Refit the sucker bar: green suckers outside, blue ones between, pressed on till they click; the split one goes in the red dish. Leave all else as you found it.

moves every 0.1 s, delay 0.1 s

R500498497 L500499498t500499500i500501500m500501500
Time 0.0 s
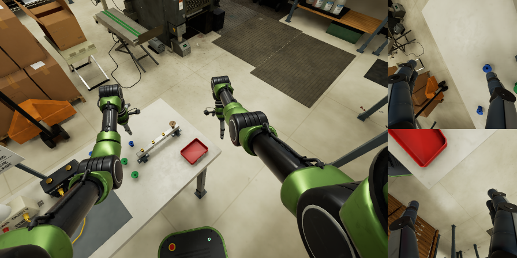C557 R537709391500600500482500598126t500425646i512574647m488574647e546623327 L419698393491588547516548414126t500575645i512426647m488426647e437636296

L500498498501495499500t500497501i500502501m500502501
L500497498502487498500t500493503i500506502m500506502
L500495497502481497500t500497501i500503501m500503501
L501495496502477496500t500489503i500508502m500508502
L501494495502476495500t500499498i500502499m500502499
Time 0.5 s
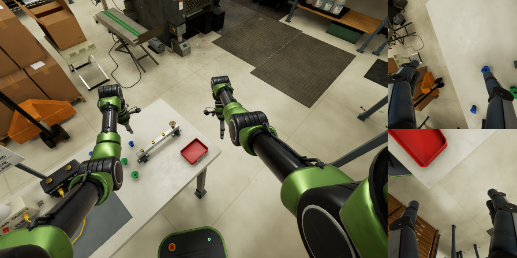C557 R537709391500600500482500598126t500425646i512574647m488574647e546623327 L419697392487587547529549417123t500570647i512430648m488430648e437636295

L502495494502475494500
L502494493501475494500t500502497i500500498m500500498
L503495491500476494500t500498499i500502499m500502499
L504495490500476494500t500496499i500503499m500503499
L504496489499476493500t500494500i500505500m500505500
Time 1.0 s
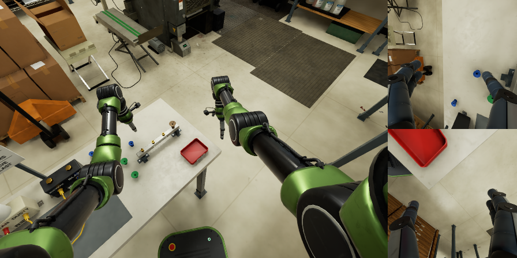C557 R537709391500600500482500598126t500425646i512574647m488574647e546623327 L420695390478588542559546434115t500566646i512435647m488435647e437638293

L505495488499476493500t500492500i500507500m500507500
L506496487498476492500t500491501i500507501m500507501
L508496486497476492500t500496500i500503500m500503500
L509497485496476492500t500495500i500509500m500509500
L511497485495477492500t500489500i500510500m500510500
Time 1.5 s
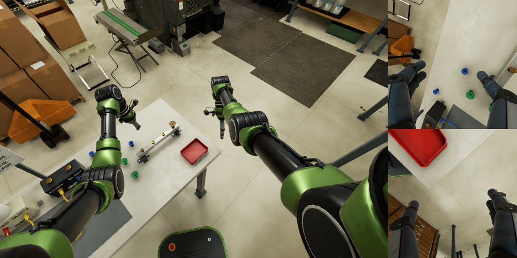C557 R537709391500600500482500598126t500425646i512574647m488574647e546623327 L422694385474592531582538457098t500557646i512442647m488442647e438641290

L512499484495477491500t500489500i500511500m500511500
L513502483494478491500t500489500i500511500m500511500
L514505481494478491500t500489500i500511500m500511500
L516505481493478490500t500495500i500510500m500510500
L517505481492478490500t500495500i500505500m500505500
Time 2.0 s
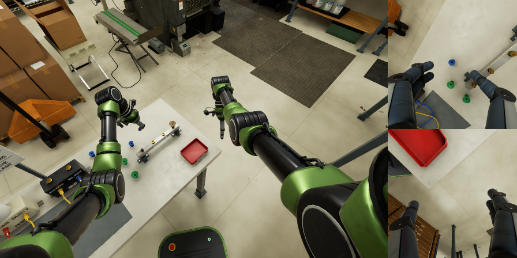C557 R537709391500600500482500598126t500425646i512574647m488574647e546623327 L428695377479597514596523487064t500541646i512460647m488460647e438643286

L518503481492479490500t500497499
L518500481491480490500t500489498i500506499m500506499
L515498484493484491500t500497499i500503499m500503499
Lt500501501i500501500m500501500
L504499495t500505501i500498500m500498500
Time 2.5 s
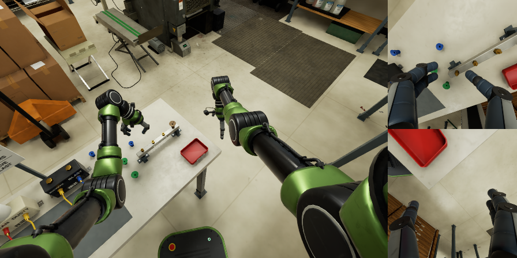C557 R537709391500600500482500598126t500425646i512574647m488574647e546623328 L434696371489599500599511510052t500534644i512465646m488465646e439645284

hold
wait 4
L500499498
L500499497
hold
hold
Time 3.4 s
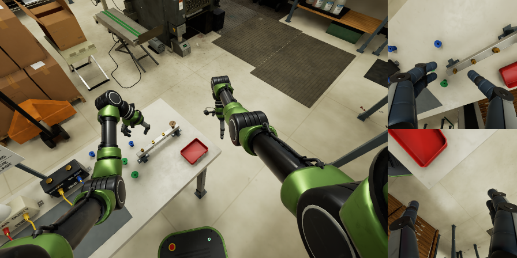C557 R537709391500600500482500598126t500425646i512574647m488574647e546623328 L435696370491600499599509511058t500538645i512463646m488463646e439645284

hold
B501499498
B506495488
B514488470
R503500500 B522481454
B525477446
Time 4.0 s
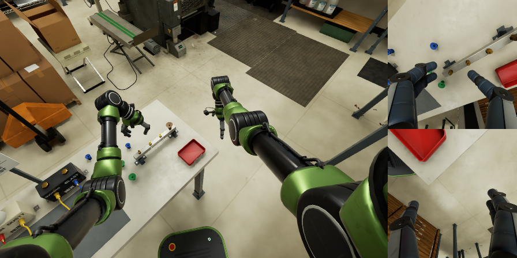C557 R538708392501600500482500598126t500425646i512574647m488574647e551622332 L436696372491600500599509511058t500538645i512463646m488463646e443645289

B525477447
B520482457
B511490476
L495496491501499500500
hold
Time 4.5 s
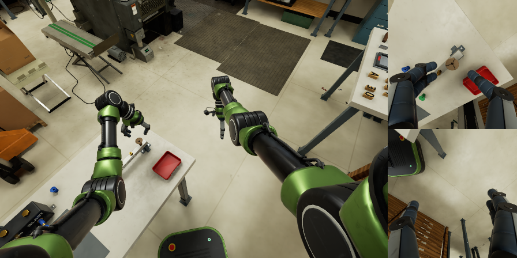C557 R536710389499600499482501598126t500425646i512574647m488574647e543623323 L434696368490599498599510511058t500538645i512463646m488463646e436645279

hold
hold
hold
L505501505
hold
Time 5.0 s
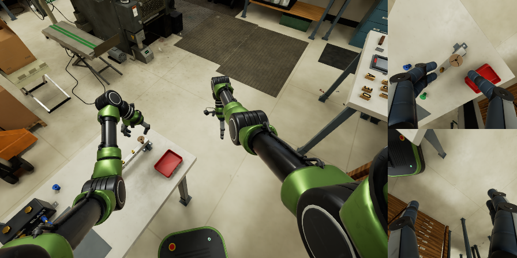C557 R538708392500600500482500598126t500425646i512574647m488574647e547622330 L435696371491600499599509512058t500538645i512463646m488463646e440645285

hold
hold
hold
hold
hold
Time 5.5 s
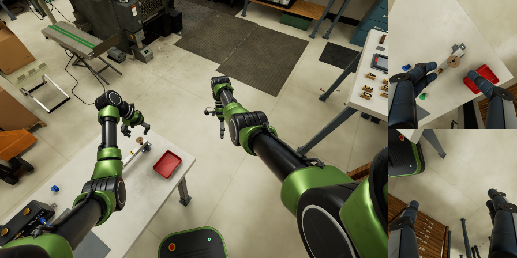C557 R537709391500600500482500598126t500425646i512574647m488574647e546623328 L435696370490600499599510512058t500538645i512463646m488463646e439646283

L501502500
L501513500
L500525499
L500535499
L499537499t500496500i500504500m500504500
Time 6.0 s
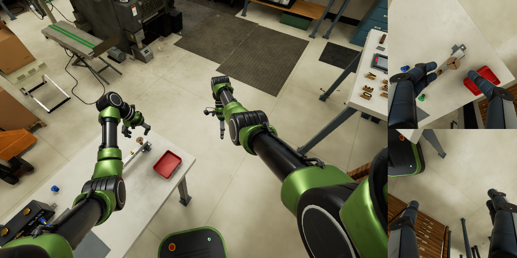C557 R537709391500600500482500598126t500425646i512574647m488574647e545622328 L435701370490600499599510512058t500538645i512463646m488463646e438645283

L500534499500500500500t500488500i500512500m500512500
L500529499t500488500
L501522499t500488500i500512500m500512500
L501515498t500488500i500512500m500512500
L500508498t500492500i500508500m500508500
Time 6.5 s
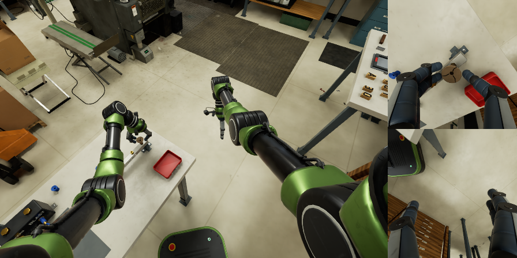C557 R537709391500600500482500598126t500425646i512574647m488574647e546622328 L435713370490600498599510512035t500527646i512474646m488474646e439645284

L500503498t500493498i500505499m500505499
Lt500497500i500503500m500503500
Lt500496499i500503499m500503499
Lt500490497i500508498m500508498
Lt500496500i500504500m500504500
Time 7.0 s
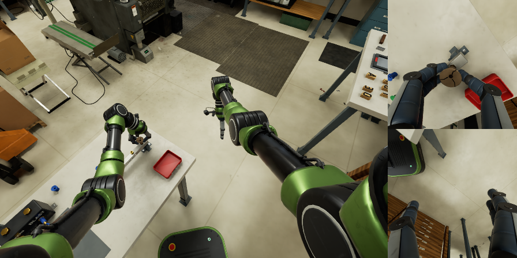C557 R537709391500600500482500598126t500425646i512574647m488574647e546622328 L435715370490600499599510512016t500516645i512484646m488484646e438645284

Lt500502501
Li500502501m500497501
Li500503500
Li500504500m500498500
Li500504500
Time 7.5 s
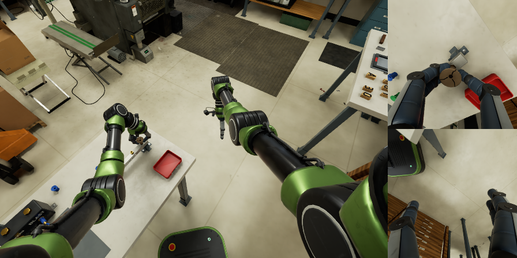C557 R537709391500600500482500598126t500425646i512574647m488574647e546622328 L435715370490600499599510512014t500517645i512488646m488483647e438645284

Li500504500
Li500505500
Lt500493498i500505498m500505499
L501494498t500488495i500508496m500509497
L501484498i500508496
L508473493500497500500t500488495i500510495m500508497
L520466484500493499500t500487494i500511495m500510496
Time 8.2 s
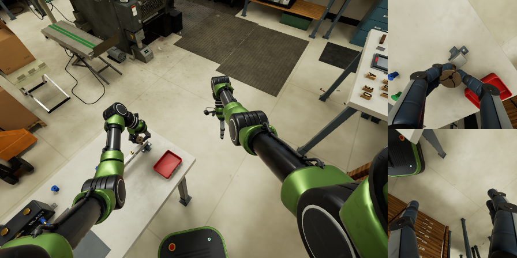C557 R537709391500600500482500598126t500425646i512574647m488574647e546622327 L435711370490600499599510513008t500514644i512492646m488486646e439645283

L535474474501488498500t500485494i500512495m500513495
L547489467501485498500t500483492i500513494m500515494
L554506462501482498500t500481491i500514494m500517493
L556519461500480497500t500479489i500514493m500519491
L554528462501480497500t500481491i500512495m500517493
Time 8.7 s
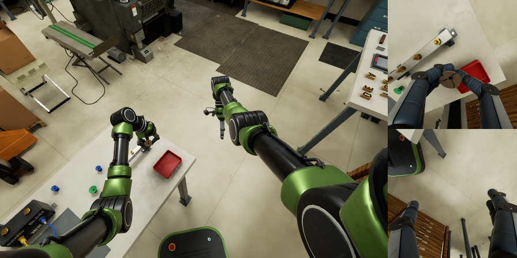C557 R537709391500600500482500598126t500425646i512574647m488574647e546622328 L451707360493600498595508530005t500513644i512495645m488486646e444652271

L551535464501482497500t500484493i500509496m500515494
L541538470501485498500t500486494i500508497m500514495
L529538479501489498500t500485493m500515494
L516530488501493499500
L507518494t500486494i500508497m500514494
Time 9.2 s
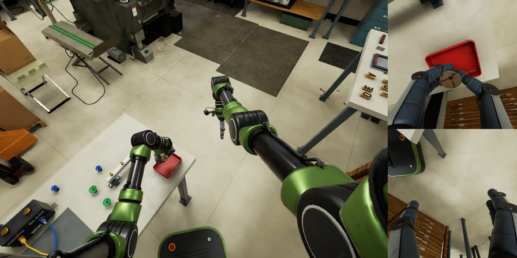C557 R537709391500600500482500598126t500425646i512574647m488574647e545622328 L469722348496600498586505551005t500513644i512494645m488486646e449658254

L502507497
hold
hold
hold
L499510500
L499521501
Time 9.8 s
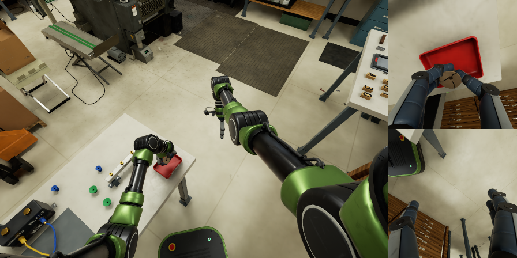C557 R537709391500600500482500598126t500425646i512574647m488574647e546622328 L470724347496600498585504552005t500513644i512495645m488486646e449658253

L499527501
L499525501
L499518500500500499500
L500512499t500489496i500505498m500511496
L500506498t500496499i500502500m500504499
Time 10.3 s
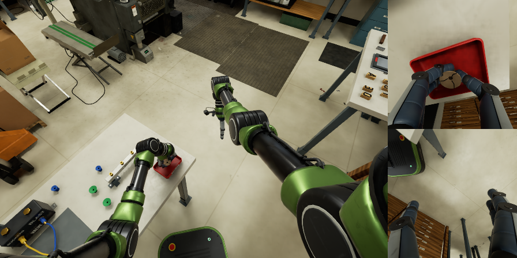C557 R537709391500600500482500598126t500425646i512574647m488574647e546622328 L469734348497600498585504552005t500513644i512495645m488486646e449658255

Lt500501500i500499500m500499500
Lt500502500i500498500m500498500
Lt500503500i500497500m500497500
Lt500504500i500495500m500496500
Lt500513501i500481501m500487500
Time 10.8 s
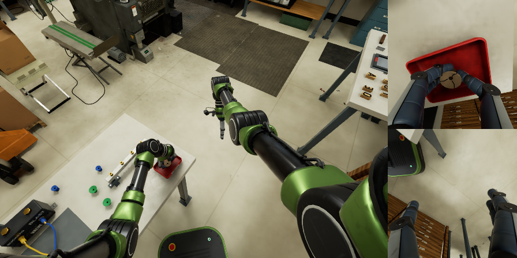C557 R537709391500600500482500598126t500425646i512574647m488574647e545622328 L469735348497600498585504552010t500515644i512493645m488484646e449658256

Lt500515501i500478501m500486500
Li500481501
Lt500507500
hold
hold
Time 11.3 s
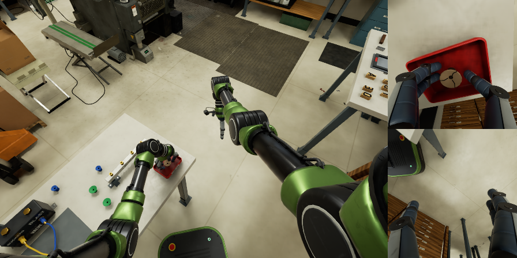C557 R537709391500600500482500598126t500425646i512574647m488574647e546622328 L469735347497600498585504552046t500532645i512470647m488469646e449658255

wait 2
L499488499
L497475498t500504500i500495500m500496500
L487463491500496500500
L474459481500492501500t500504500i500496500
L461464470499488501500
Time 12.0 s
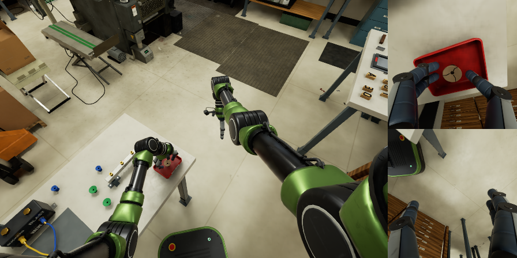C557 R537709391500600500482500598126t500425646i512574647m488574647e545622328 L468729347497600498585503553051t500535645i512466647m488466646e449658253

L451472463499486501500
L445481459498484501500
L443487457498483501500
L443491456498481501500
L443494456498481502500
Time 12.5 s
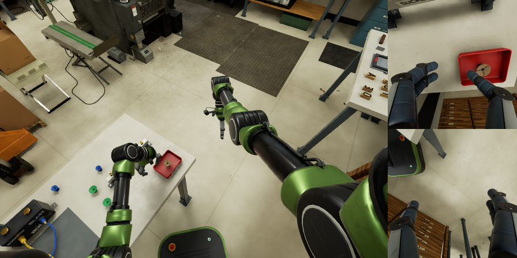C557 R537709391500600500482500598126t500425646i512574647m488574647e546622329 L447717332497600496571505570055t500537645i512465647m488465646e448660234

L442497456498481502500
L442499455498481502500
L441502456498481502500
L440504457499482502500
L440508458499483502500
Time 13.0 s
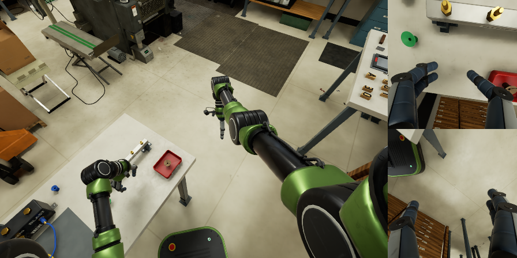C557 R537709391500600500482500598126t500425646i512574647m488574647e546622329 L423716314497600493549507587055t500537645i512465647m488465646e453660224

L443512459499485502500
L453516465498488502500
L465519473498491501500
L479515484499495501500
hold
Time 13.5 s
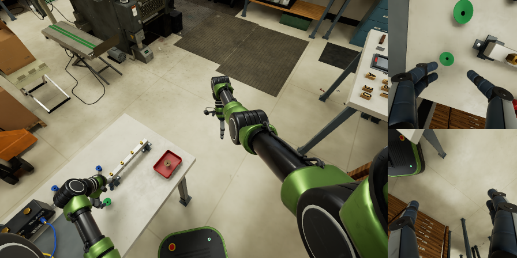C557 R537709391500600500482500598126t500425646i512574647m488574647e546622329 L405721301498600492534509594055t500537645i512465647m488465646e457659224

hold
L500500498
hold
hold
L501512499
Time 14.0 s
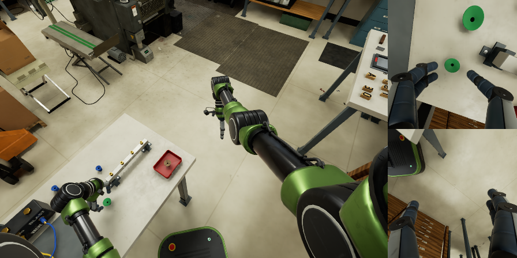C557 R537709391500600500482500598126t500425646i512574647m488574647e546622329 L402723299497600491532509594055t500537645i512465647m488465646e457659224

L501524498t500496500i500504500m500504500
L501530498t500488500i500512500m500512500
L501528499i500512500
L500521499t500488500i500512500m500512500
L500515499t500488500i500512500m500511500
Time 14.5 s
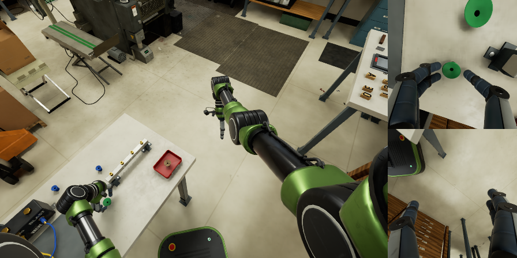C557 R537709391500600500482500598126t500425646i512574647m488574647e546622329 L402731299497600491532509594038t500528645i512473647m488473646e457659225

L500508499t500497499i500503499m500502499
L500504499t500489496i500509497m500508497
Lt500498500i500501500m500502500
Lt500492498i500506499m500506499
Lt500502502i500500501m500499502
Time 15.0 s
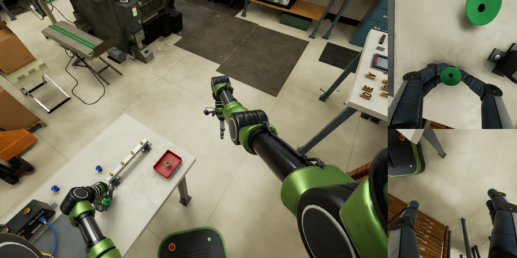C557 R537709391500600500482500598126t500425646i512574647m488574647e546622329 L402736299497600491532509594015t500516644i512484646m488484645e456660225

Lt500498502i500503501m500502502
Lt500497499i500503499m500502499
Lt500485494i500512496m500512496
Lt500480490i500516493m500516493
hold
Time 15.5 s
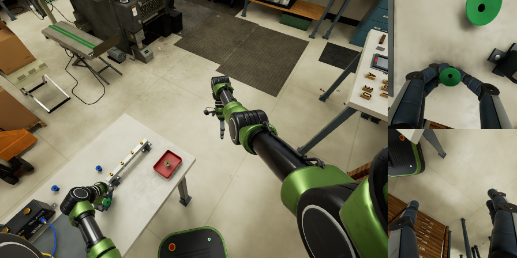C557 R537709391500600500482500598126t500425646i512574647m488574647e546622329 L402736299497600491532509594010t500513644i512487646m488485646e456660225

Li500515494m500516493
Lt500483491
L500493499t500482491i500515494m500517493
L500483500500499500500
L501469505500497500500i500516493
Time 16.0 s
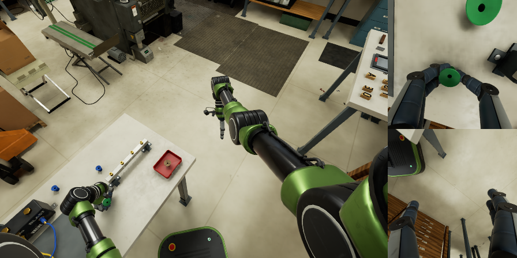C557 R537709391500600500482500598126t500425646i512574647m488574647e546622329 L402735299497600491532509594007t500511643i512488645m488486645e456659225

L501456512500494500500t500481490m500518493
L502449521500492500500
L503448530500490500500
L503451539500488500500
L504455545500488500500
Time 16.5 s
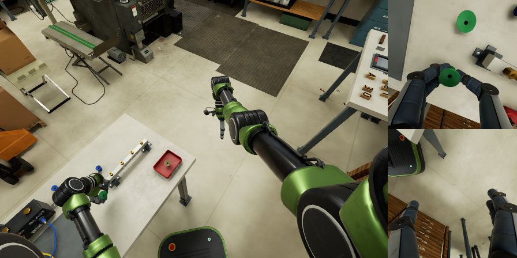C557 R537709391500600500482500598126t500425646i512574647m488574647e546622329 L403719305498600491524509597006t500511643i512488645m488487646e455660226

L504462550500488500500
L505473552500489500500
L504488544500492500500
L503505528501495500500
L502514513501497500500
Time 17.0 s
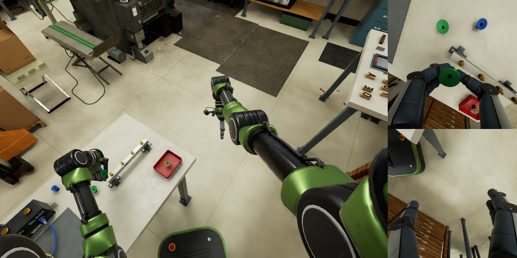C557 R537709391500600500482500598126t500425646i512574647m488574647e546622328 L404705324499599490508510599006t500511643i512488645m488487646e446660238

L501514504
L501510500
L501506499
hold
hold
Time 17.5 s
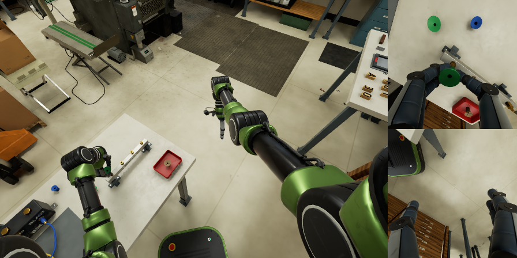C557 R537709391500600500482500598126t500425646i512574647m488574647e546622328 L405710328499600491506509599006t500511643i512488645m488487646e445660240

hold
L500500499
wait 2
L500500499
L500502499
L500504499
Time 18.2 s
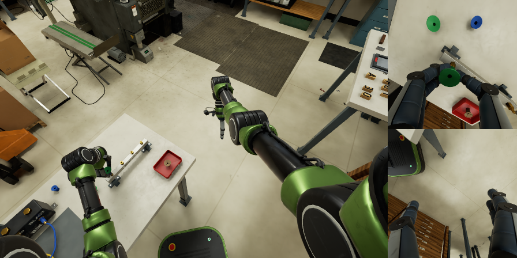C557 R537709391500600500482500598126t500425646i512574647m488574647e546622328 L405711328499600491506509599006t500511643i512488645m488487646e445660239

L500505499
L500506499
L500507499t500482491i500517493m500518492
L500507499
L500507499
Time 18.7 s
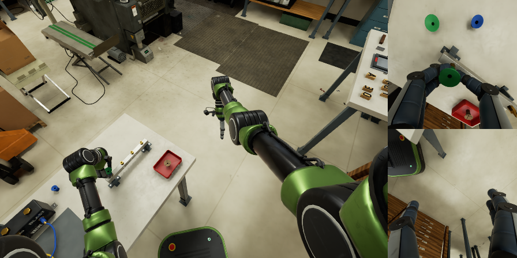C557 R537709391500600500482500598126t500425646i512574647m488574647e546622328 L405713328499600491506509599006t500511643i512489645m488487646e445660239

L500507499
L500507499
L500507499
L500507499
L500509499
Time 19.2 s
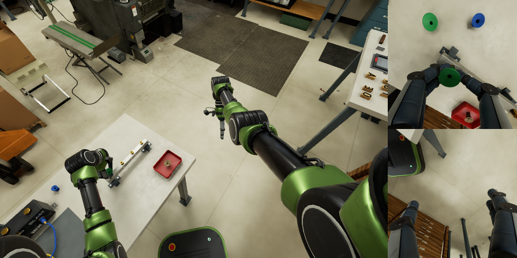C557 R537709391500600500482500598126t500425646i512574647m488574647e545622329 L404716328499600491506509599006t500511643i512489645m488487645e445660240

L500499499
hold
hold
hold
hold
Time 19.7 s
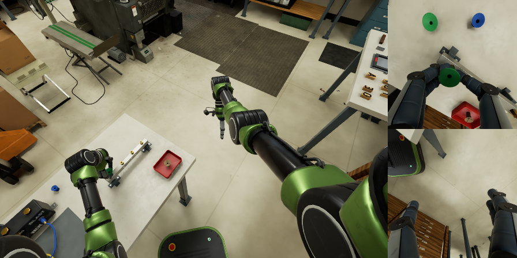C557 R537709391500600500482500598126t500425646i512574647m488574647e546622328 L405715328500600491506509599006t500511643i512489645m488487645e445660239

hold
L500499499
L500498499
hold
hold
Lt500487494i500513494m500514494
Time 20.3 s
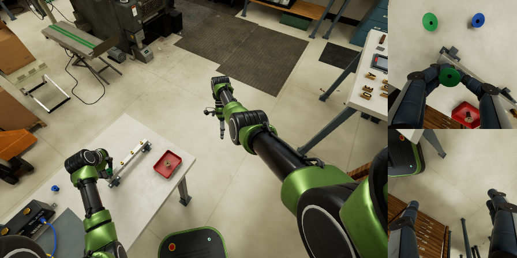C557 R537709391500600500482500598126t500425646i512574647m488574647e546622328 L405715328499600491506509599006t500511643i512489645m488487645e445660239

L500498499t500495498i500505498m500505498
Lt500501500i500499500m500499500
Lt500502500i500498500m500498500
Lt500503500i500497500m500497500
Lt500503500i500496500m500496500
Lt500514501i500485500m500487500
Lt500516501i500480500m500484500
Lt500514501i500486500m500488500
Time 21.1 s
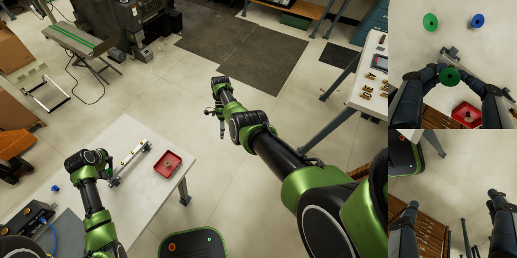C557 R537709391500600500482500598126t500425646i512574647m488574647e546622328 L404715328499600491506509599026t500521644i512479646m488478646e445660239

Lt500508501m500494501
Li500499501
hold
L500497499
L500489499
L498479498i500501500
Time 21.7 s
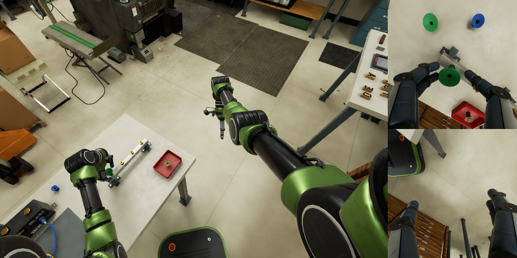C557 R537709391500600500482500598126t500425646i512574647m488574647e546622328 L405715328499600491506509599047t500532645i512468647m488469647e445660239

L488470496500498500500
L474466494500497500500
L458473491500495500500
L445484489499493500500
L438495488499492500500
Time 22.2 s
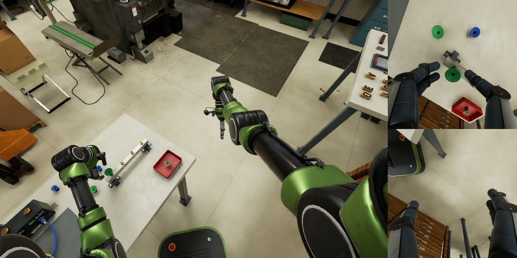C557 R537709391500600500482500598126t500425646i512574647m488574647e546622328 L395704326500600491502509600046t500532645i512469647m488469647e441660243

L436503488499491500500
L436508488500491500500
L436511488500490501500
L437514487500490501500
L438516487500490501500
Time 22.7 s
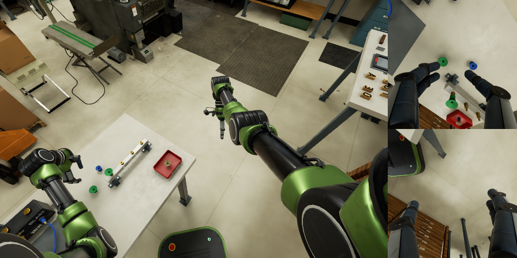C557 R537709391500600500482500598126t500425646i512574647m488574647e546622328 L372706322502600490491510599046t500532645i512469647m488469647e433658249

L439518487500491501500
L439520488500491501500
L442523488500492501500
L446525489500492501500
L458526491501494501500
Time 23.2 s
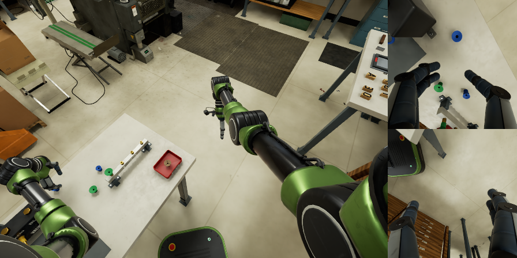C557 R537709391500600500482500598126t500425646i512574647m488574647e546622328 L347714318503599490477510597046t500532645i512469647m488469647e419653255

L470524493501496501500
L484517495
L494508497500499501500
hold
L501499499
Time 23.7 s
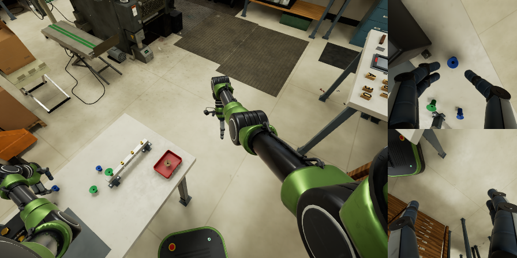C557 R537709391500600500482500598126t500425646i512574647m488574647e546622328 L334723315503600491472510595046t500532645i512469647m488469647e410648258

hold
hold
L499512499
L497525498t500496500i500505500m500505500
L498532498t500495500i500506500m500506500
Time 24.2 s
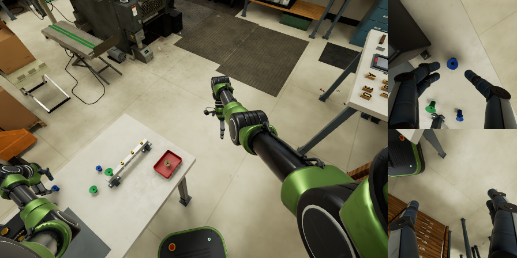C557 R537709391500600500482500598126t500425646i512574647m488574647e546622328 L334725315503600491472510595046t500532645i512469647m488469647e409648258

L499529498t500491500i500509500m500509500
L500522499t500488500i500513500m500513500
L501515499t500491500i500508500m500508500
Lt500493498i500506498m500506498
L502503499t500497500i500504500m500504500
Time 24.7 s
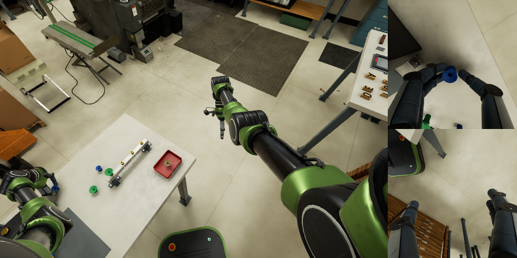C557 R537709391500600500482500598126t500425646i512574647m488574647e546622328 L333736315503600491472510595019t500519645i512482647m488482647e405645261

Lt500494498i500506498m500505498
Lt500488496i500510497m500510497
Lt500497501i500504500m500504500
Lt500503501i500498501m500498501
Lt500494498i500504499m500506498
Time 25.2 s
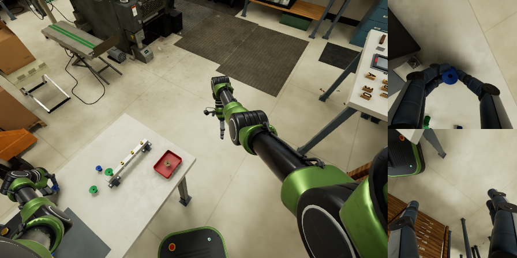C557 R537709391500600500482500598126t500425646i512574647m488574647e546622328 L333736315503600491472510595011t500515645i512487646m488486646e405645261

Lt500484492i500512495m500513494
Lt500478488i500517492m500518492
Lt500481490
Lt500481491i500517493m500518493
Li500517492
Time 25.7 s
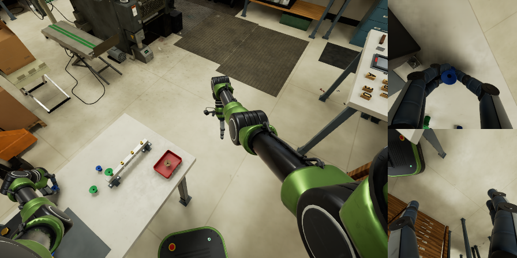C557 R537709391500600500482500598126t500425646i512574647m488574647e546622328 L333736315503600491472510595006t500511643i512489645m488487645e405645261

Lt500482491m500518492
hold
L502498500
hold
hold
hold
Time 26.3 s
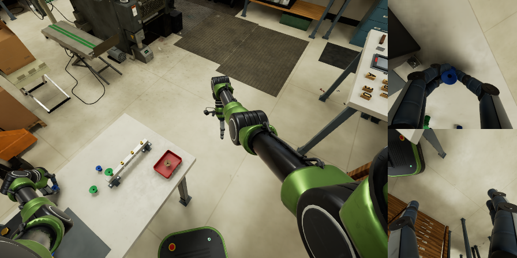C557 R537709391500600500482500598126t500425646i512574647m488574647e546622328 L333736315503600491472510595006t500511643i512489645m488488646e405645261

L504486500
L508474502500501500500
L521464508500503500500
L536461514500505500500
L549463520500506500500
L556467523500507500500
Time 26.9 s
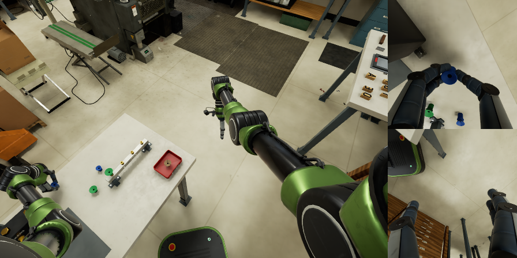C557 R537709391500600500482500598126t500425646i512574647m488574647e546622328 L340725318502600491475509596006t500511643i512489645m488488646e415651257

L560471525500508500500
L561475526500509499500
L561477527500509499500
L561479527500509499500
L562480527500509500500
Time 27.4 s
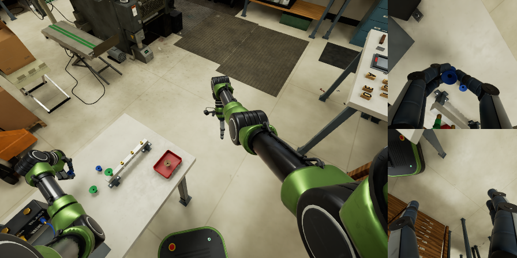C557 R537709391500600500482500598126t500425646i512574647m488574647e546622328 L364714329501600491486509599006t500511643i512489645m488488646e428656255

L562482526500509500500
L563483526500510500500
L564484525500510499500
L564485526500509499500
L564487527500509499500
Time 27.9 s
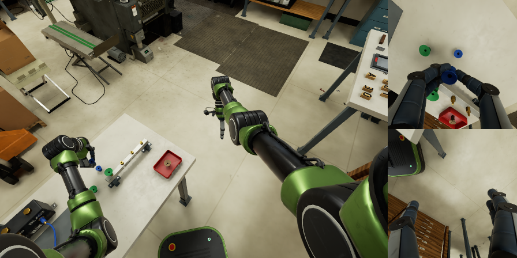C557 R537709391500600500482500598126t500425646i512574647m488574647e546622328 L387708339499600490498510600006t500511643i512489645m488488646e435657254

L563489528500508499500
L563490528500508499500t500482492i500517492
L562494528500507499500
L559499526501506500500
L545509519501505500500
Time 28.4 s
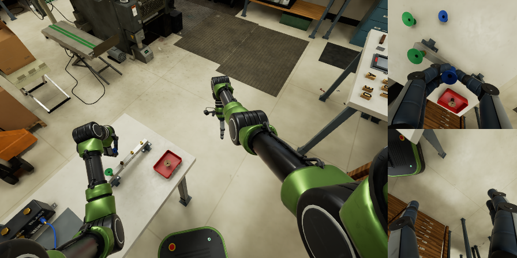C557 R537709391500600500482500598126t500425646i512574647m488574647e546622328 L415703352499599490511510599006t500511643i512489645m488488646e441657259

L528516512
L513517504
L505514501
L501509499
hold
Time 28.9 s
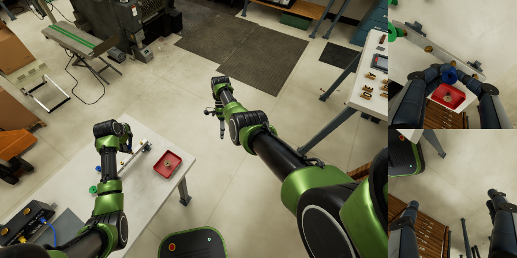C557 R537709391500600500482500598126t500425646i512574647m488574647e546622328 L424709356498600491514510598006t500511643i512489645m488488646e442656260

L500502499
hold
hold
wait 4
L499500498
hold
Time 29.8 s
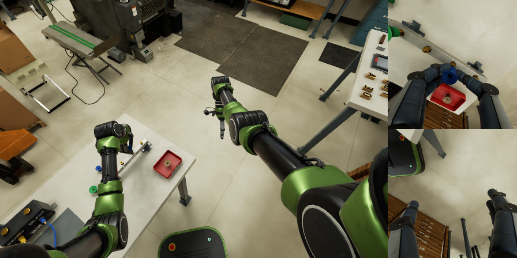C557 R537709391500600500482500598126t500425646i512574647m488574647e546622328 L425710356498600491514509599006t500511643i512489645m488488646e442656259

hold
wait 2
L501501499
L501503499
L501505499
L500506499
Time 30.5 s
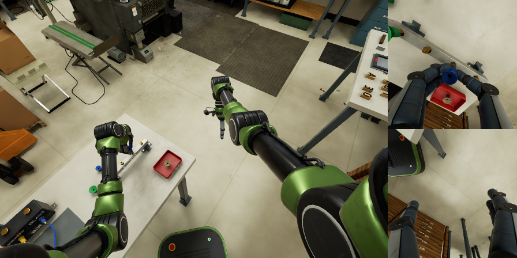C557 R537709391500600500482500598126t500425646i512574647m488574647e546622328 L424711356498600491514509599006t500511643i512489645m488488646e442656259

L500507499
L500507499
L500507499
L500508498
L501507498
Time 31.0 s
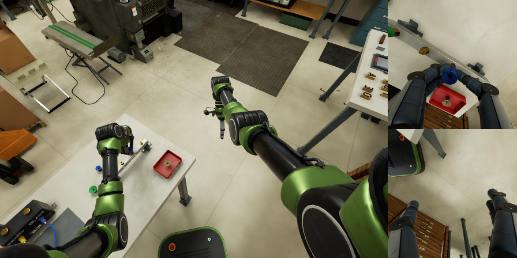C557 R537709391500600500482500598126t500425646i512574647m488574647e546622328 L424714356498600491514509599006t500511643i512489645m488488645e442656259

L501507498
L500507498
L500509498
L500499499
L500499498
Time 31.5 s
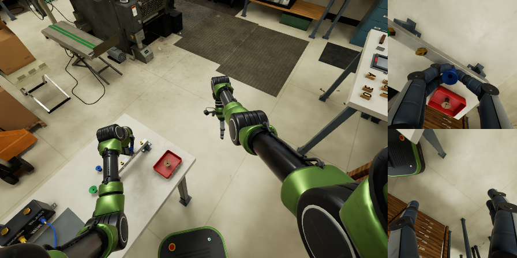C557 R537709391500600500482500598126t500425646i512574647m488574647e545622329 L424716357498600491514509599006t500512643i512489645m488488645e442656260

hold
hold
hold
hold
L500499498
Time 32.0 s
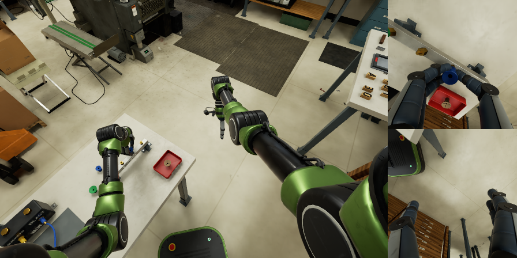C557 R537709391500600500482500598126t500425646i512574647m488574647e546622328 L424715356498600491514509599006t500512644i512490645m488488645e442656259

L501498498
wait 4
Lt500491496i500509496m500509496
Lt500499500i500501500m500500501
Lt500501500i500498500m500498500
Lt500502500i500497500m500497500
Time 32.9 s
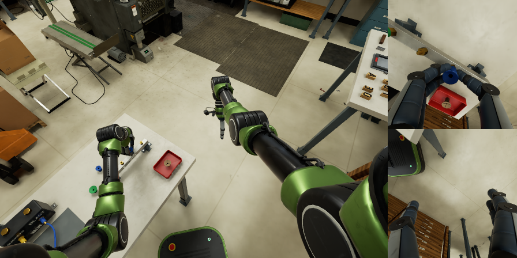C557 R537709391500600500482500598126t500425646i512574647m488574647e546622328 L425715356498600491514509599008t500514644i512489645m488488646e442656259

Lt500503500i500496500m500496500
Lt500508500i500490500m500491500
Lt500514501i500484501m500488501
Lt500511501i500488501
Lm500493501
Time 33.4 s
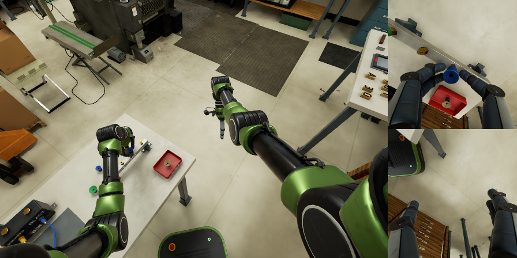C557 R537709391500600500482500598126t500425646i512574647m488574647e546622328 L425715356498600491514509599034t500526645i512475646m488476646e442656259

hold
L500493499
L500484499
L494473497t500504500i500496500m500496500
L484466493
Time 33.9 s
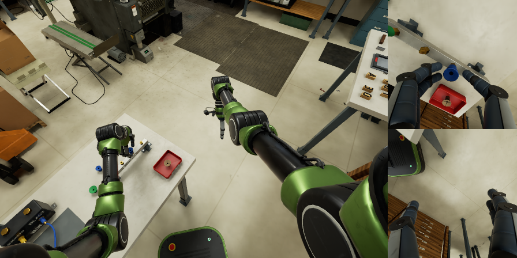C557 R537709391500600500482500598126t500425646i512574647m488574647e546622328 L425712356498600491514509599038t500528645i512473646m488473647e442656259

L469469488
L455481483
L446497479
L442509477
L441518477
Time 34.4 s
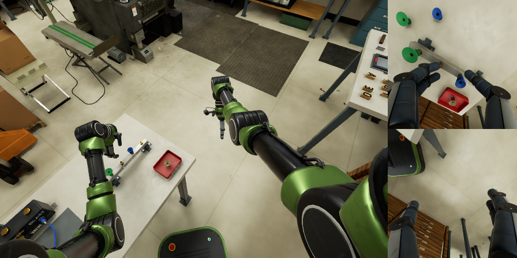C557 R537709391500600500482500598126t500425646i512574647m488574647e546622328 L409704351498600491514509599046t500532645i512469646m488469647e439657258

L442523478
L445527479500500500500
L449531481
L457532483
L468531488
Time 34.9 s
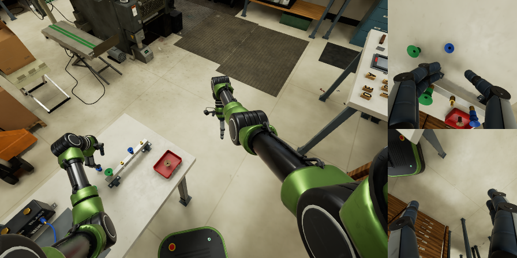C557 R537709391500600500482500598126t500425646i512574647m488574647e546622328 L387715343499600491515509598046t500532645i512469646m488469647e433656258

L481524492
L491515495
hold
hold
hold
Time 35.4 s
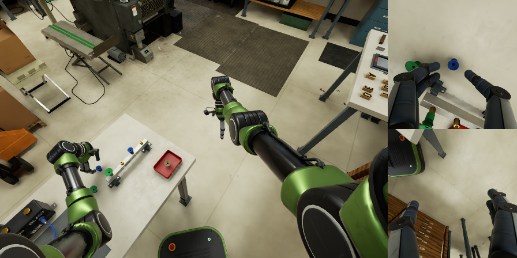C557 R537709391500600500482500598126t500425646i512574647m488574647e546622328 L380723340499600491515509599046t500532645i512469646m488469647e429655259

L501512499
L501525500t500496500i500504500m500505500
L500532500t500495500i500510500
L500530500t500492500i500512500m500509500
L500522500500500500500t500488500i500512500m500512500
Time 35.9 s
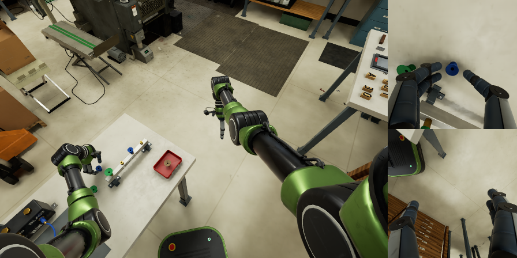C557 R537709391500600500482500598126t500425646i512574647m488574647e546622328 L380730340499600491514510598037t500528645i512474646m488473647e429654260

L501516499t500489500i500505500m500511500
Lt500495500i500505500m500506500
Li500501500m500501500
Lt500495498i500506499m500504498
Lt500497500i500503500m500504500
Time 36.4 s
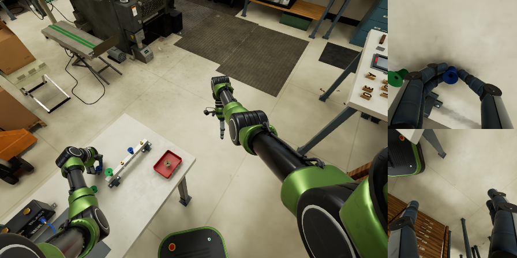C557 R537709391500600500482500598126t500425646i512574647m488574647e546622328 L380736341499600490515510598018t500518645i512483646m488483647e427654261

Lt500496500i500504500m500505500
Lt500497501i500504501
Lt500499500i500504500m500499500
Lt500501500i500505500
Lt500494498i500504498m500506498
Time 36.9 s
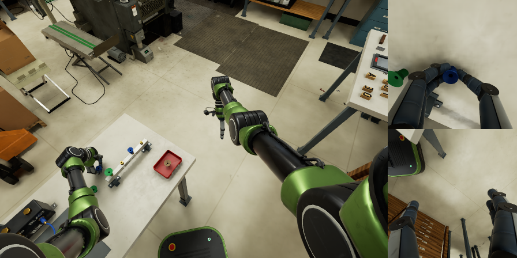C557 R537709391500600500482500598126t500425646i512574647m488574647e546622328 L380736341499600491514510598011t500515646i512488647m488486647e427654261

Lt500484493i500510495m500513495
Li500510495m500513495
Lt500484493i500511495m500513495
Lt500484493i500512495m500514495
hold
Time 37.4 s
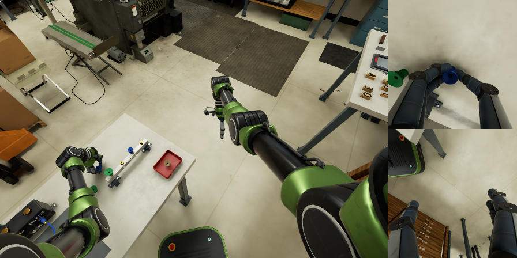C557 R537709391500600500482500598126t500425646i512574647m488574647e546622328 L380736340499600490514510598007t500512644i512489646m488488646e428654261

L501493499t500485493m500514494
L502481499
L508466500500501500500
L518453500500502500500
L530447500500503500500t500484493i500513494m500515494
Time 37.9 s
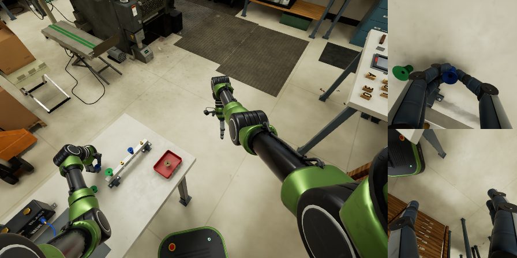C557 R537709391500600500482500598126t500425646i512574647m488574647e546622328 L382727341499600491515509598006t500512644i512489646m488488646e430655259

L540447500500503500500t500482491i500515493m500516493
L547451500499504500500t500480489i500517492m500518491
L552456500499504500500t500478489i500518492m500520491
L556463501499504500500t500479489
L559472500500503499500
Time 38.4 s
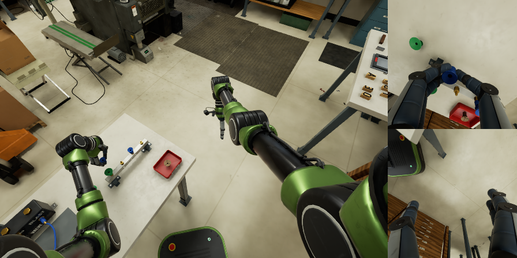C557 R537709391500600500482500598126t500425646i512574647m488574647e546622328 L400708341497600491520510597006t500511644i512490646m488488646e438658253

L552487499500503499500i500518491
L535504499
L519515499
L507516500
L502512500
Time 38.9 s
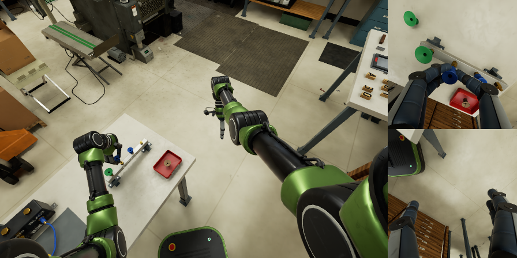C557 R537709391500600500482500598126t500425646i512574647m488574647e545622328 L414707342498600490523510597006t500511644i512490646m488488646e442659249

hold
L500503499
hold
hold
hold
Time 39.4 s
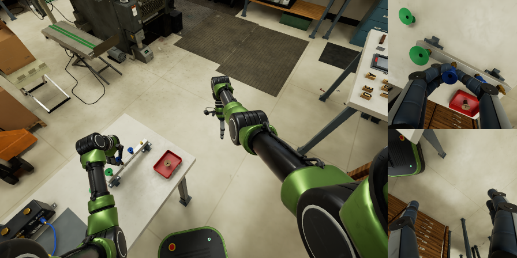C557 R537709391500600500482500598126t500425646i512574647m488574647e546622328 L414710342498600490523510597006t500511644i512490646m488488646e442659249

L500500499
L501502499
L501504500
L501505500
L501506500
L500506499
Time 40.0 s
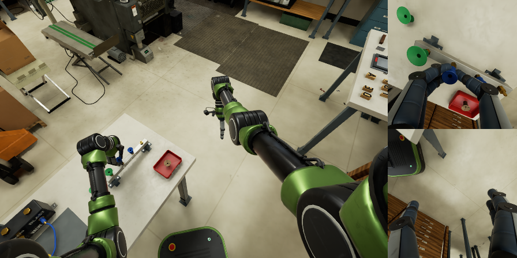C557 R537709391500600500482500598126t500425646i512574647m488574647e546622328 L414712342498600490523510597006t500511644i512490646m488488646e442659249

L500507499
L500507499
L500507498
L500507498
L500507498
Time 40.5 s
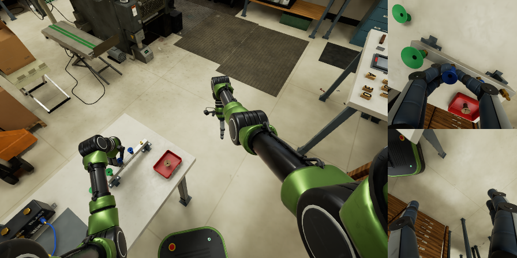C557 R537709391500600500482500598126t500425646i512574647m488574647e546622328 L414714342498600491523510597006t500512644i512490646m488488646e442659249

L501508498
L501509498
L500499499
L500499498
hold
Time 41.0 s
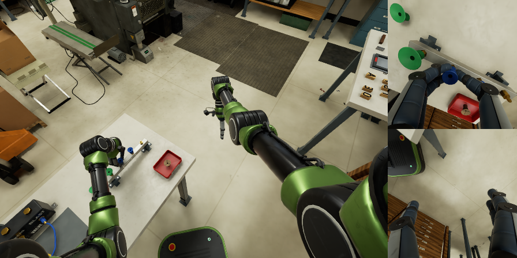C557 R537709391500600500482500598126t500425646i512574647m488574647e545622329 L414715343498600491523510597005t500512644i512490646m488489646e442659250

hold
Lt500480490m500520490
hold
hold
L500499498
L500498498
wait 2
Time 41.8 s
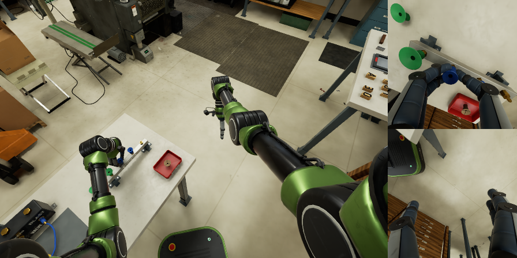C557 R537709391500600500482500598126t500425646i512574647m488574647e546622328 L415715342498600490523510597006t500512644i512490646m488489646e442659249

Lt500481491i500515493m500518491
Lt500491497i500507498m500508497
Lt500501500i500499500m500499500
Lt500502500i500498500m500498500
Lt500502500i500497500m500497500
Lt500503500i500496500m500496500
Lt500510500i500488500m500489500
Lt500515500i500486500m500487500
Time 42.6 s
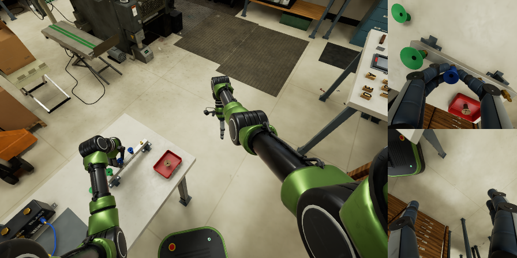C557 R537709391500600500482500598126t500425646i512574647m488574647e546622328 L414715342498600490523510597017t500518645i512484646m488483646e442659249

Lt500511500
Lt500505500
hold
L501492499
L501482499t500502500i500497500m500497500
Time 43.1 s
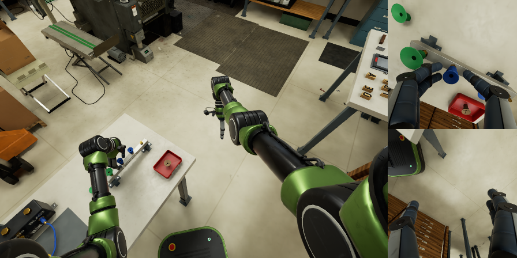C557 R537709391500600500482500598126t500425646i512574647m488574647e546622328 L414714342498600490523510597039t500529645i512473646m488473646e442659249

L496470495t500508500i500491500m500492500
L488462488
L475467477
L464479468
L457496461
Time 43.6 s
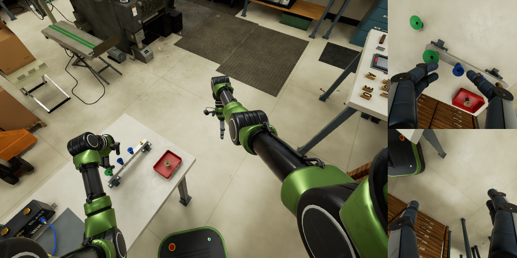C557 R537709391500600500482500598126t500425646i512574647m488574647e546622328 L410703338498600491523509597054t500536645i512465646m488466646e442659248

L454508459
L454518460
L456525461
L460531464
L465537468
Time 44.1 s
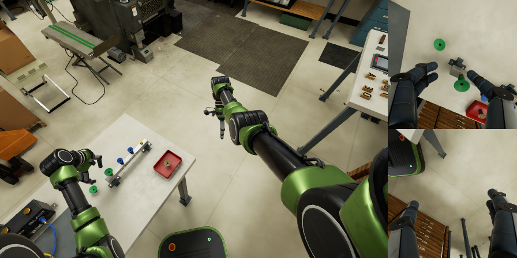C557 R537709391500600500482500598126t500425646i512574647m488574647e546622328 L390710321498600491523509597055t500536645i512464646m488465646e441660242

L474538476
L483535484
L491525491
hold
hold
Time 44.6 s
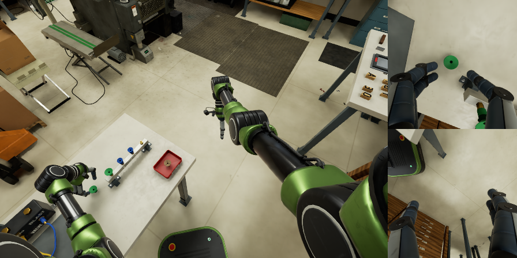C557 R537709391500600500482500598126t500425646i512574647m488574647e546622328 L382722314498600490523510597055t500536645i512464646m488465646e441660241

hold
hold
L499513498
L498525497t500496500i500504500m500504500
L498532497t500489500i500512500m500512500
L499529498t500489500
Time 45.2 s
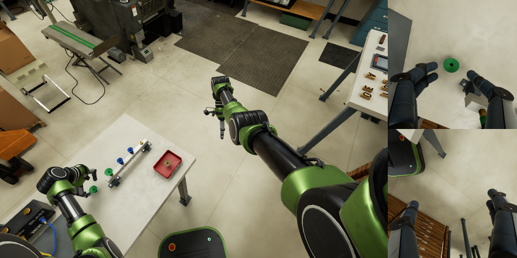C557 R537709391500600500482500598126t500425646i512574647m488574647e546622328 L382728314498600490523510597051t500535645i512466646m488467646e440660242

L499522499t500489500i500511500m500512500
L500515499t500489500i500511500m500511500
L500508499t500499500i500501500m500501500
Lt500491497i500507498m500507498
Lt500496500i500504500m500504500
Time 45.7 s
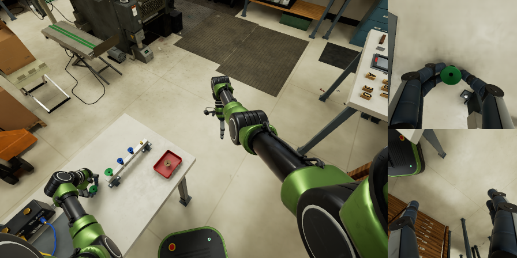C557 R537709391500600500482500598126t500425646i512574647m488574647e546622328 L381735314498600490523510597024t500521645i512480646m488481646e439659243

Lt500497501i500503501m500504501
Lt500499502i500502501m500503501
Lt500497501i500504501m500504501
Lt500495500i500505500m500505500
Lt500495500i500505500m500506500
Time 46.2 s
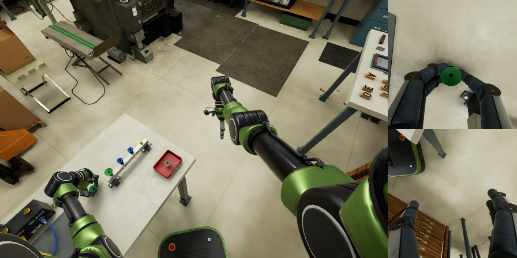C557 R537709391500600500482500598126t500425646i512574647m488574647e546622328 L381736314498600491523510597015t500516646i512484647m488486647e439659243

Lt500499500i500506500m500501500
Lt500493497i500505498m500507497
Lt500483492i500512495m500513494
Lt500475486i500518491m500520490
L501493499t500476487i500518491
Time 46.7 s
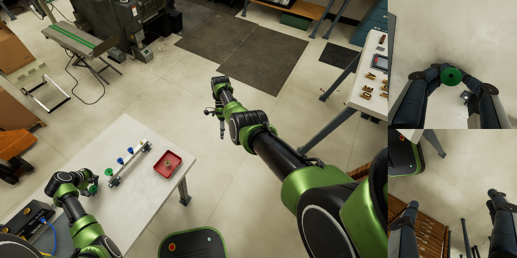C557 R537709391500600500482500598126t500425646i512574647m488574647e546622328 L381735314498600491523510597007t500513645i512488646m488489647e439659243

L501480499m500520491
L504464502
L508450506
L515443514
L523443522
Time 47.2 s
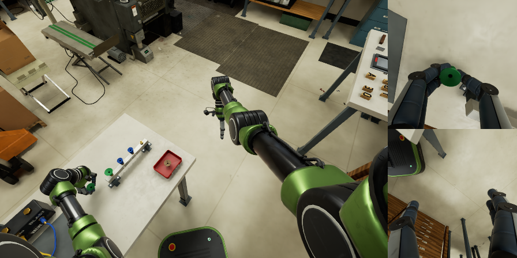C557 R537709391500600500482500598126t500425646i512574647m488574647e546622328 L383724315498600491523509597006t500512644i512489646m488489646e441660241

L530449530
L536456537
L541463542
L544469545
L546476547
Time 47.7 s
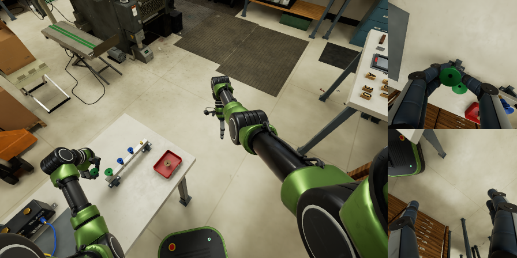C557 R537709391500600500482500598126t500425646i512574647m488574647e546622329 L394706327497600490523510597006t500512644i512489646m488489646e441659244

L546481549
L547487550
L547491550
L548496550
L548500550
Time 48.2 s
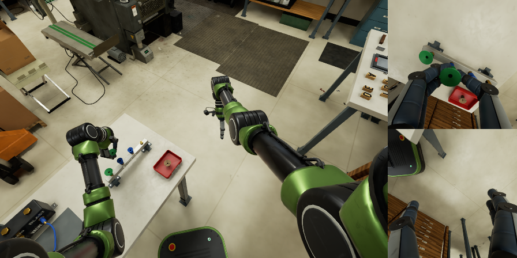C557 R537709391500600500482500598126t500425646i512574647m488574647e546622328 L414699349498599490523510597006t500512644i512489646m488489646e440657258

L547505549
L545511547
L537518538
L525523526
L514523513
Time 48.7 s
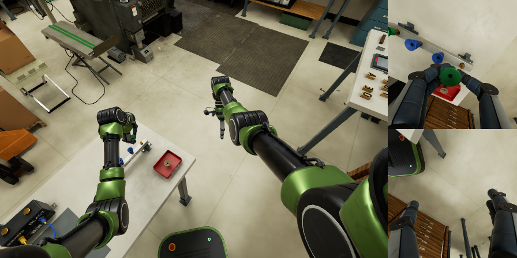C557 R537709391500600500482500598126t500425646i512574647m488574647e546622328 L432703368498599490523511597006t500512644i512489646m488489646e442652272

L506518504
L501511500
L500506499
L500503499
hold
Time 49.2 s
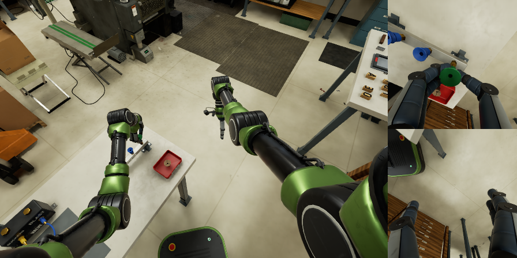C557 R537709391500600500482500598126t500425646i512574647m488574647e546622328 L434709371498600490523510597006t500512644i512489646m488489646e443652273

L500500499
hold
Lt500479489i500518491m500520490
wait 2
L500501499
L499504499
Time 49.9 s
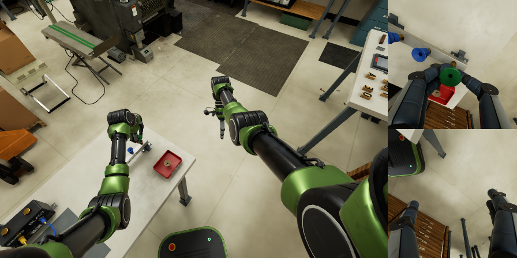C557 R537709391500600500482500598126t500425646i512574647m488574647e546622328 L434710371498600491523510597006t500512644i512489646m488489646e443652273

L499506499
L499506499
L500506499
L500506499
L500507499
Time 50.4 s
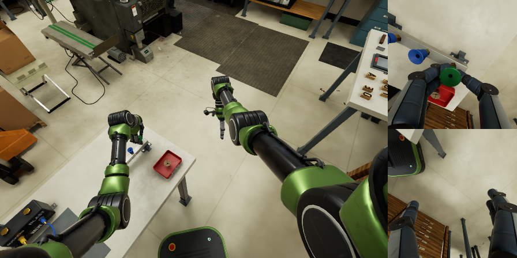C557 R537709391500600500482500598126t500425646i512574647m488574647e546622328 L434712371498600490523510597006t500512644i512489646m488489646e443652273

L500507499
L500508498
L499508499
L499508499
L499507499
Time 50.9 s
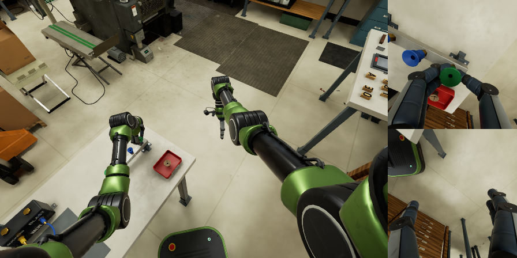C557 R537709391500600500482500598126t500425646i512574647m488574647e546622328 L434715371498600490523510597006t500512644i512489646m488489646e443651273

L499508498
L499499499
hold
hold
hold
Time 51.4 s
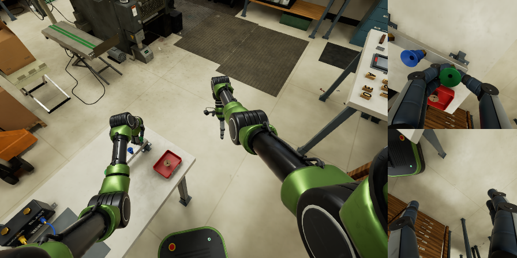C557 R537709391500600500482500598126t500425646i512574647m488574647e545622328 L434715371498600490523510597005t500512644i512489646m488489646e442651273

hold
hold
L499498499
L499497499
hold
hold
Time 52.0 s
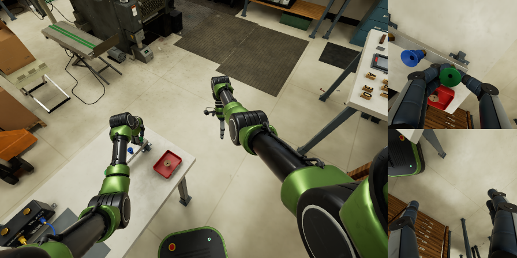C557 R537709391500600500482500598126t500425646i512574647m488574647e545622328 L434715371498600491523510597006t500512644i512489646m488489646e443651273

hold
Lt500489496i500510496m500510496
L499497499t500499500i500501500m500501500
Lt500501500i500499500m500499500
Lt500502500i500497500m500497500
Lt500503499i500497499m500497499
Lt500508500i500491500m500490500
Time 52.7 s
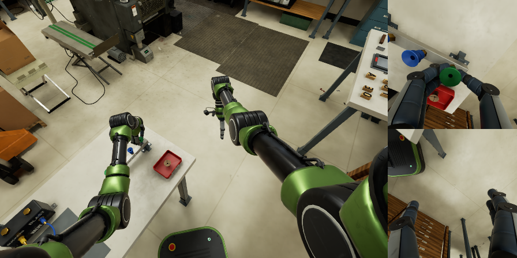C557 R537709391500600500482500598126t500425646i512574647m488574647e546622328 L434715371498600491523510597011t500515645i512486646m488486647e443651273

Lt500518500i500481500m500480499
Lt500515501i500484501m500480500
Lm500489500
Lm500497500
Lt500502500i500499500m500501500
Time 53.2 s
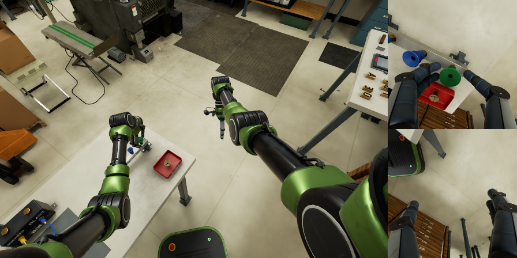C557 R537709391500600500482500598126t500425646i512574647m488574647e546622328 L434715371498600491523510597046t500531645i512469647m488467646e443651273

hold
L500494498
L500484498
L498469495t500509500i500491500m500492500
L496455490t500514500i500486500m500487500
L494446482
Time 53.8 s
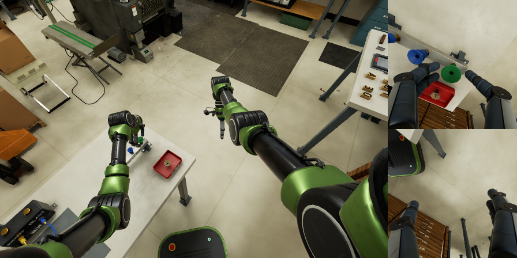C557 R537709391500600500482500598126t500425646i512574647m488574647e546622328 L434709370498600491523510597054t500536645i512465647m488465646e443652272

L491443473m500492500
L489445466
L487449460
L487462460
L489480466
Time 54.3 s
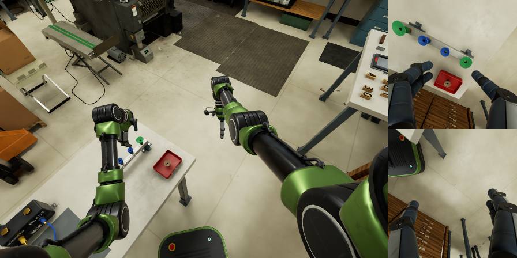C557 R537709391500600500482500598126t500425646i512574647m488574647e546622328 L430689360498600491523509597074t500546645i512455647m488455646e442654266

L492495476
hold
L498501494
hold
hold
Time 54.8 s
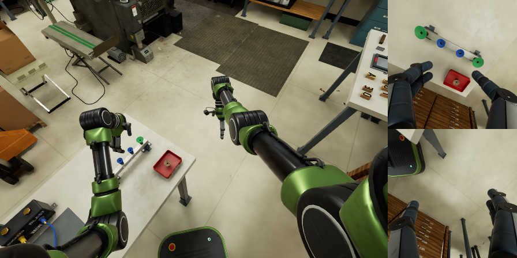C557 R537709391500600500482500598126t500425646i512574647m488574647e546622328 L427685352498600491523509597074t500546645i512455647m488455646e442656260

hold
hold
hold
hold
hold
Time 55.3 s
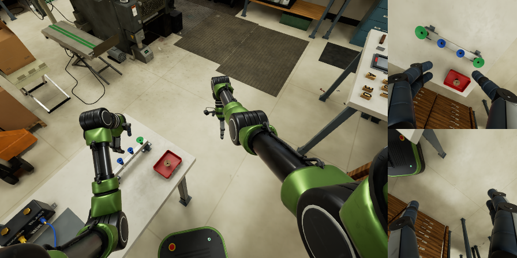C557 R537709391500600500482500598126t500425646i512574647m488574647e546622328 L427685351498600491523510597074t500546645i512455647m488455646e442656260

hold
hold
hold
hold
hold
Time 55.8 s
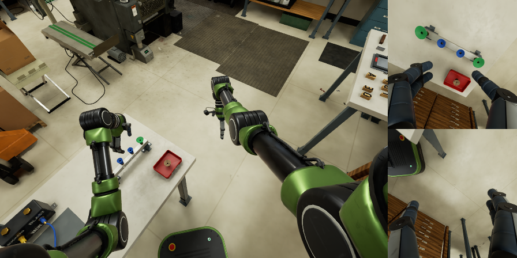C557 R537709391500600500482500598126t500425646i512574647m488574647e546622328 L427685351498600490523510597074t500546645i512455647m488455646e442656260

done
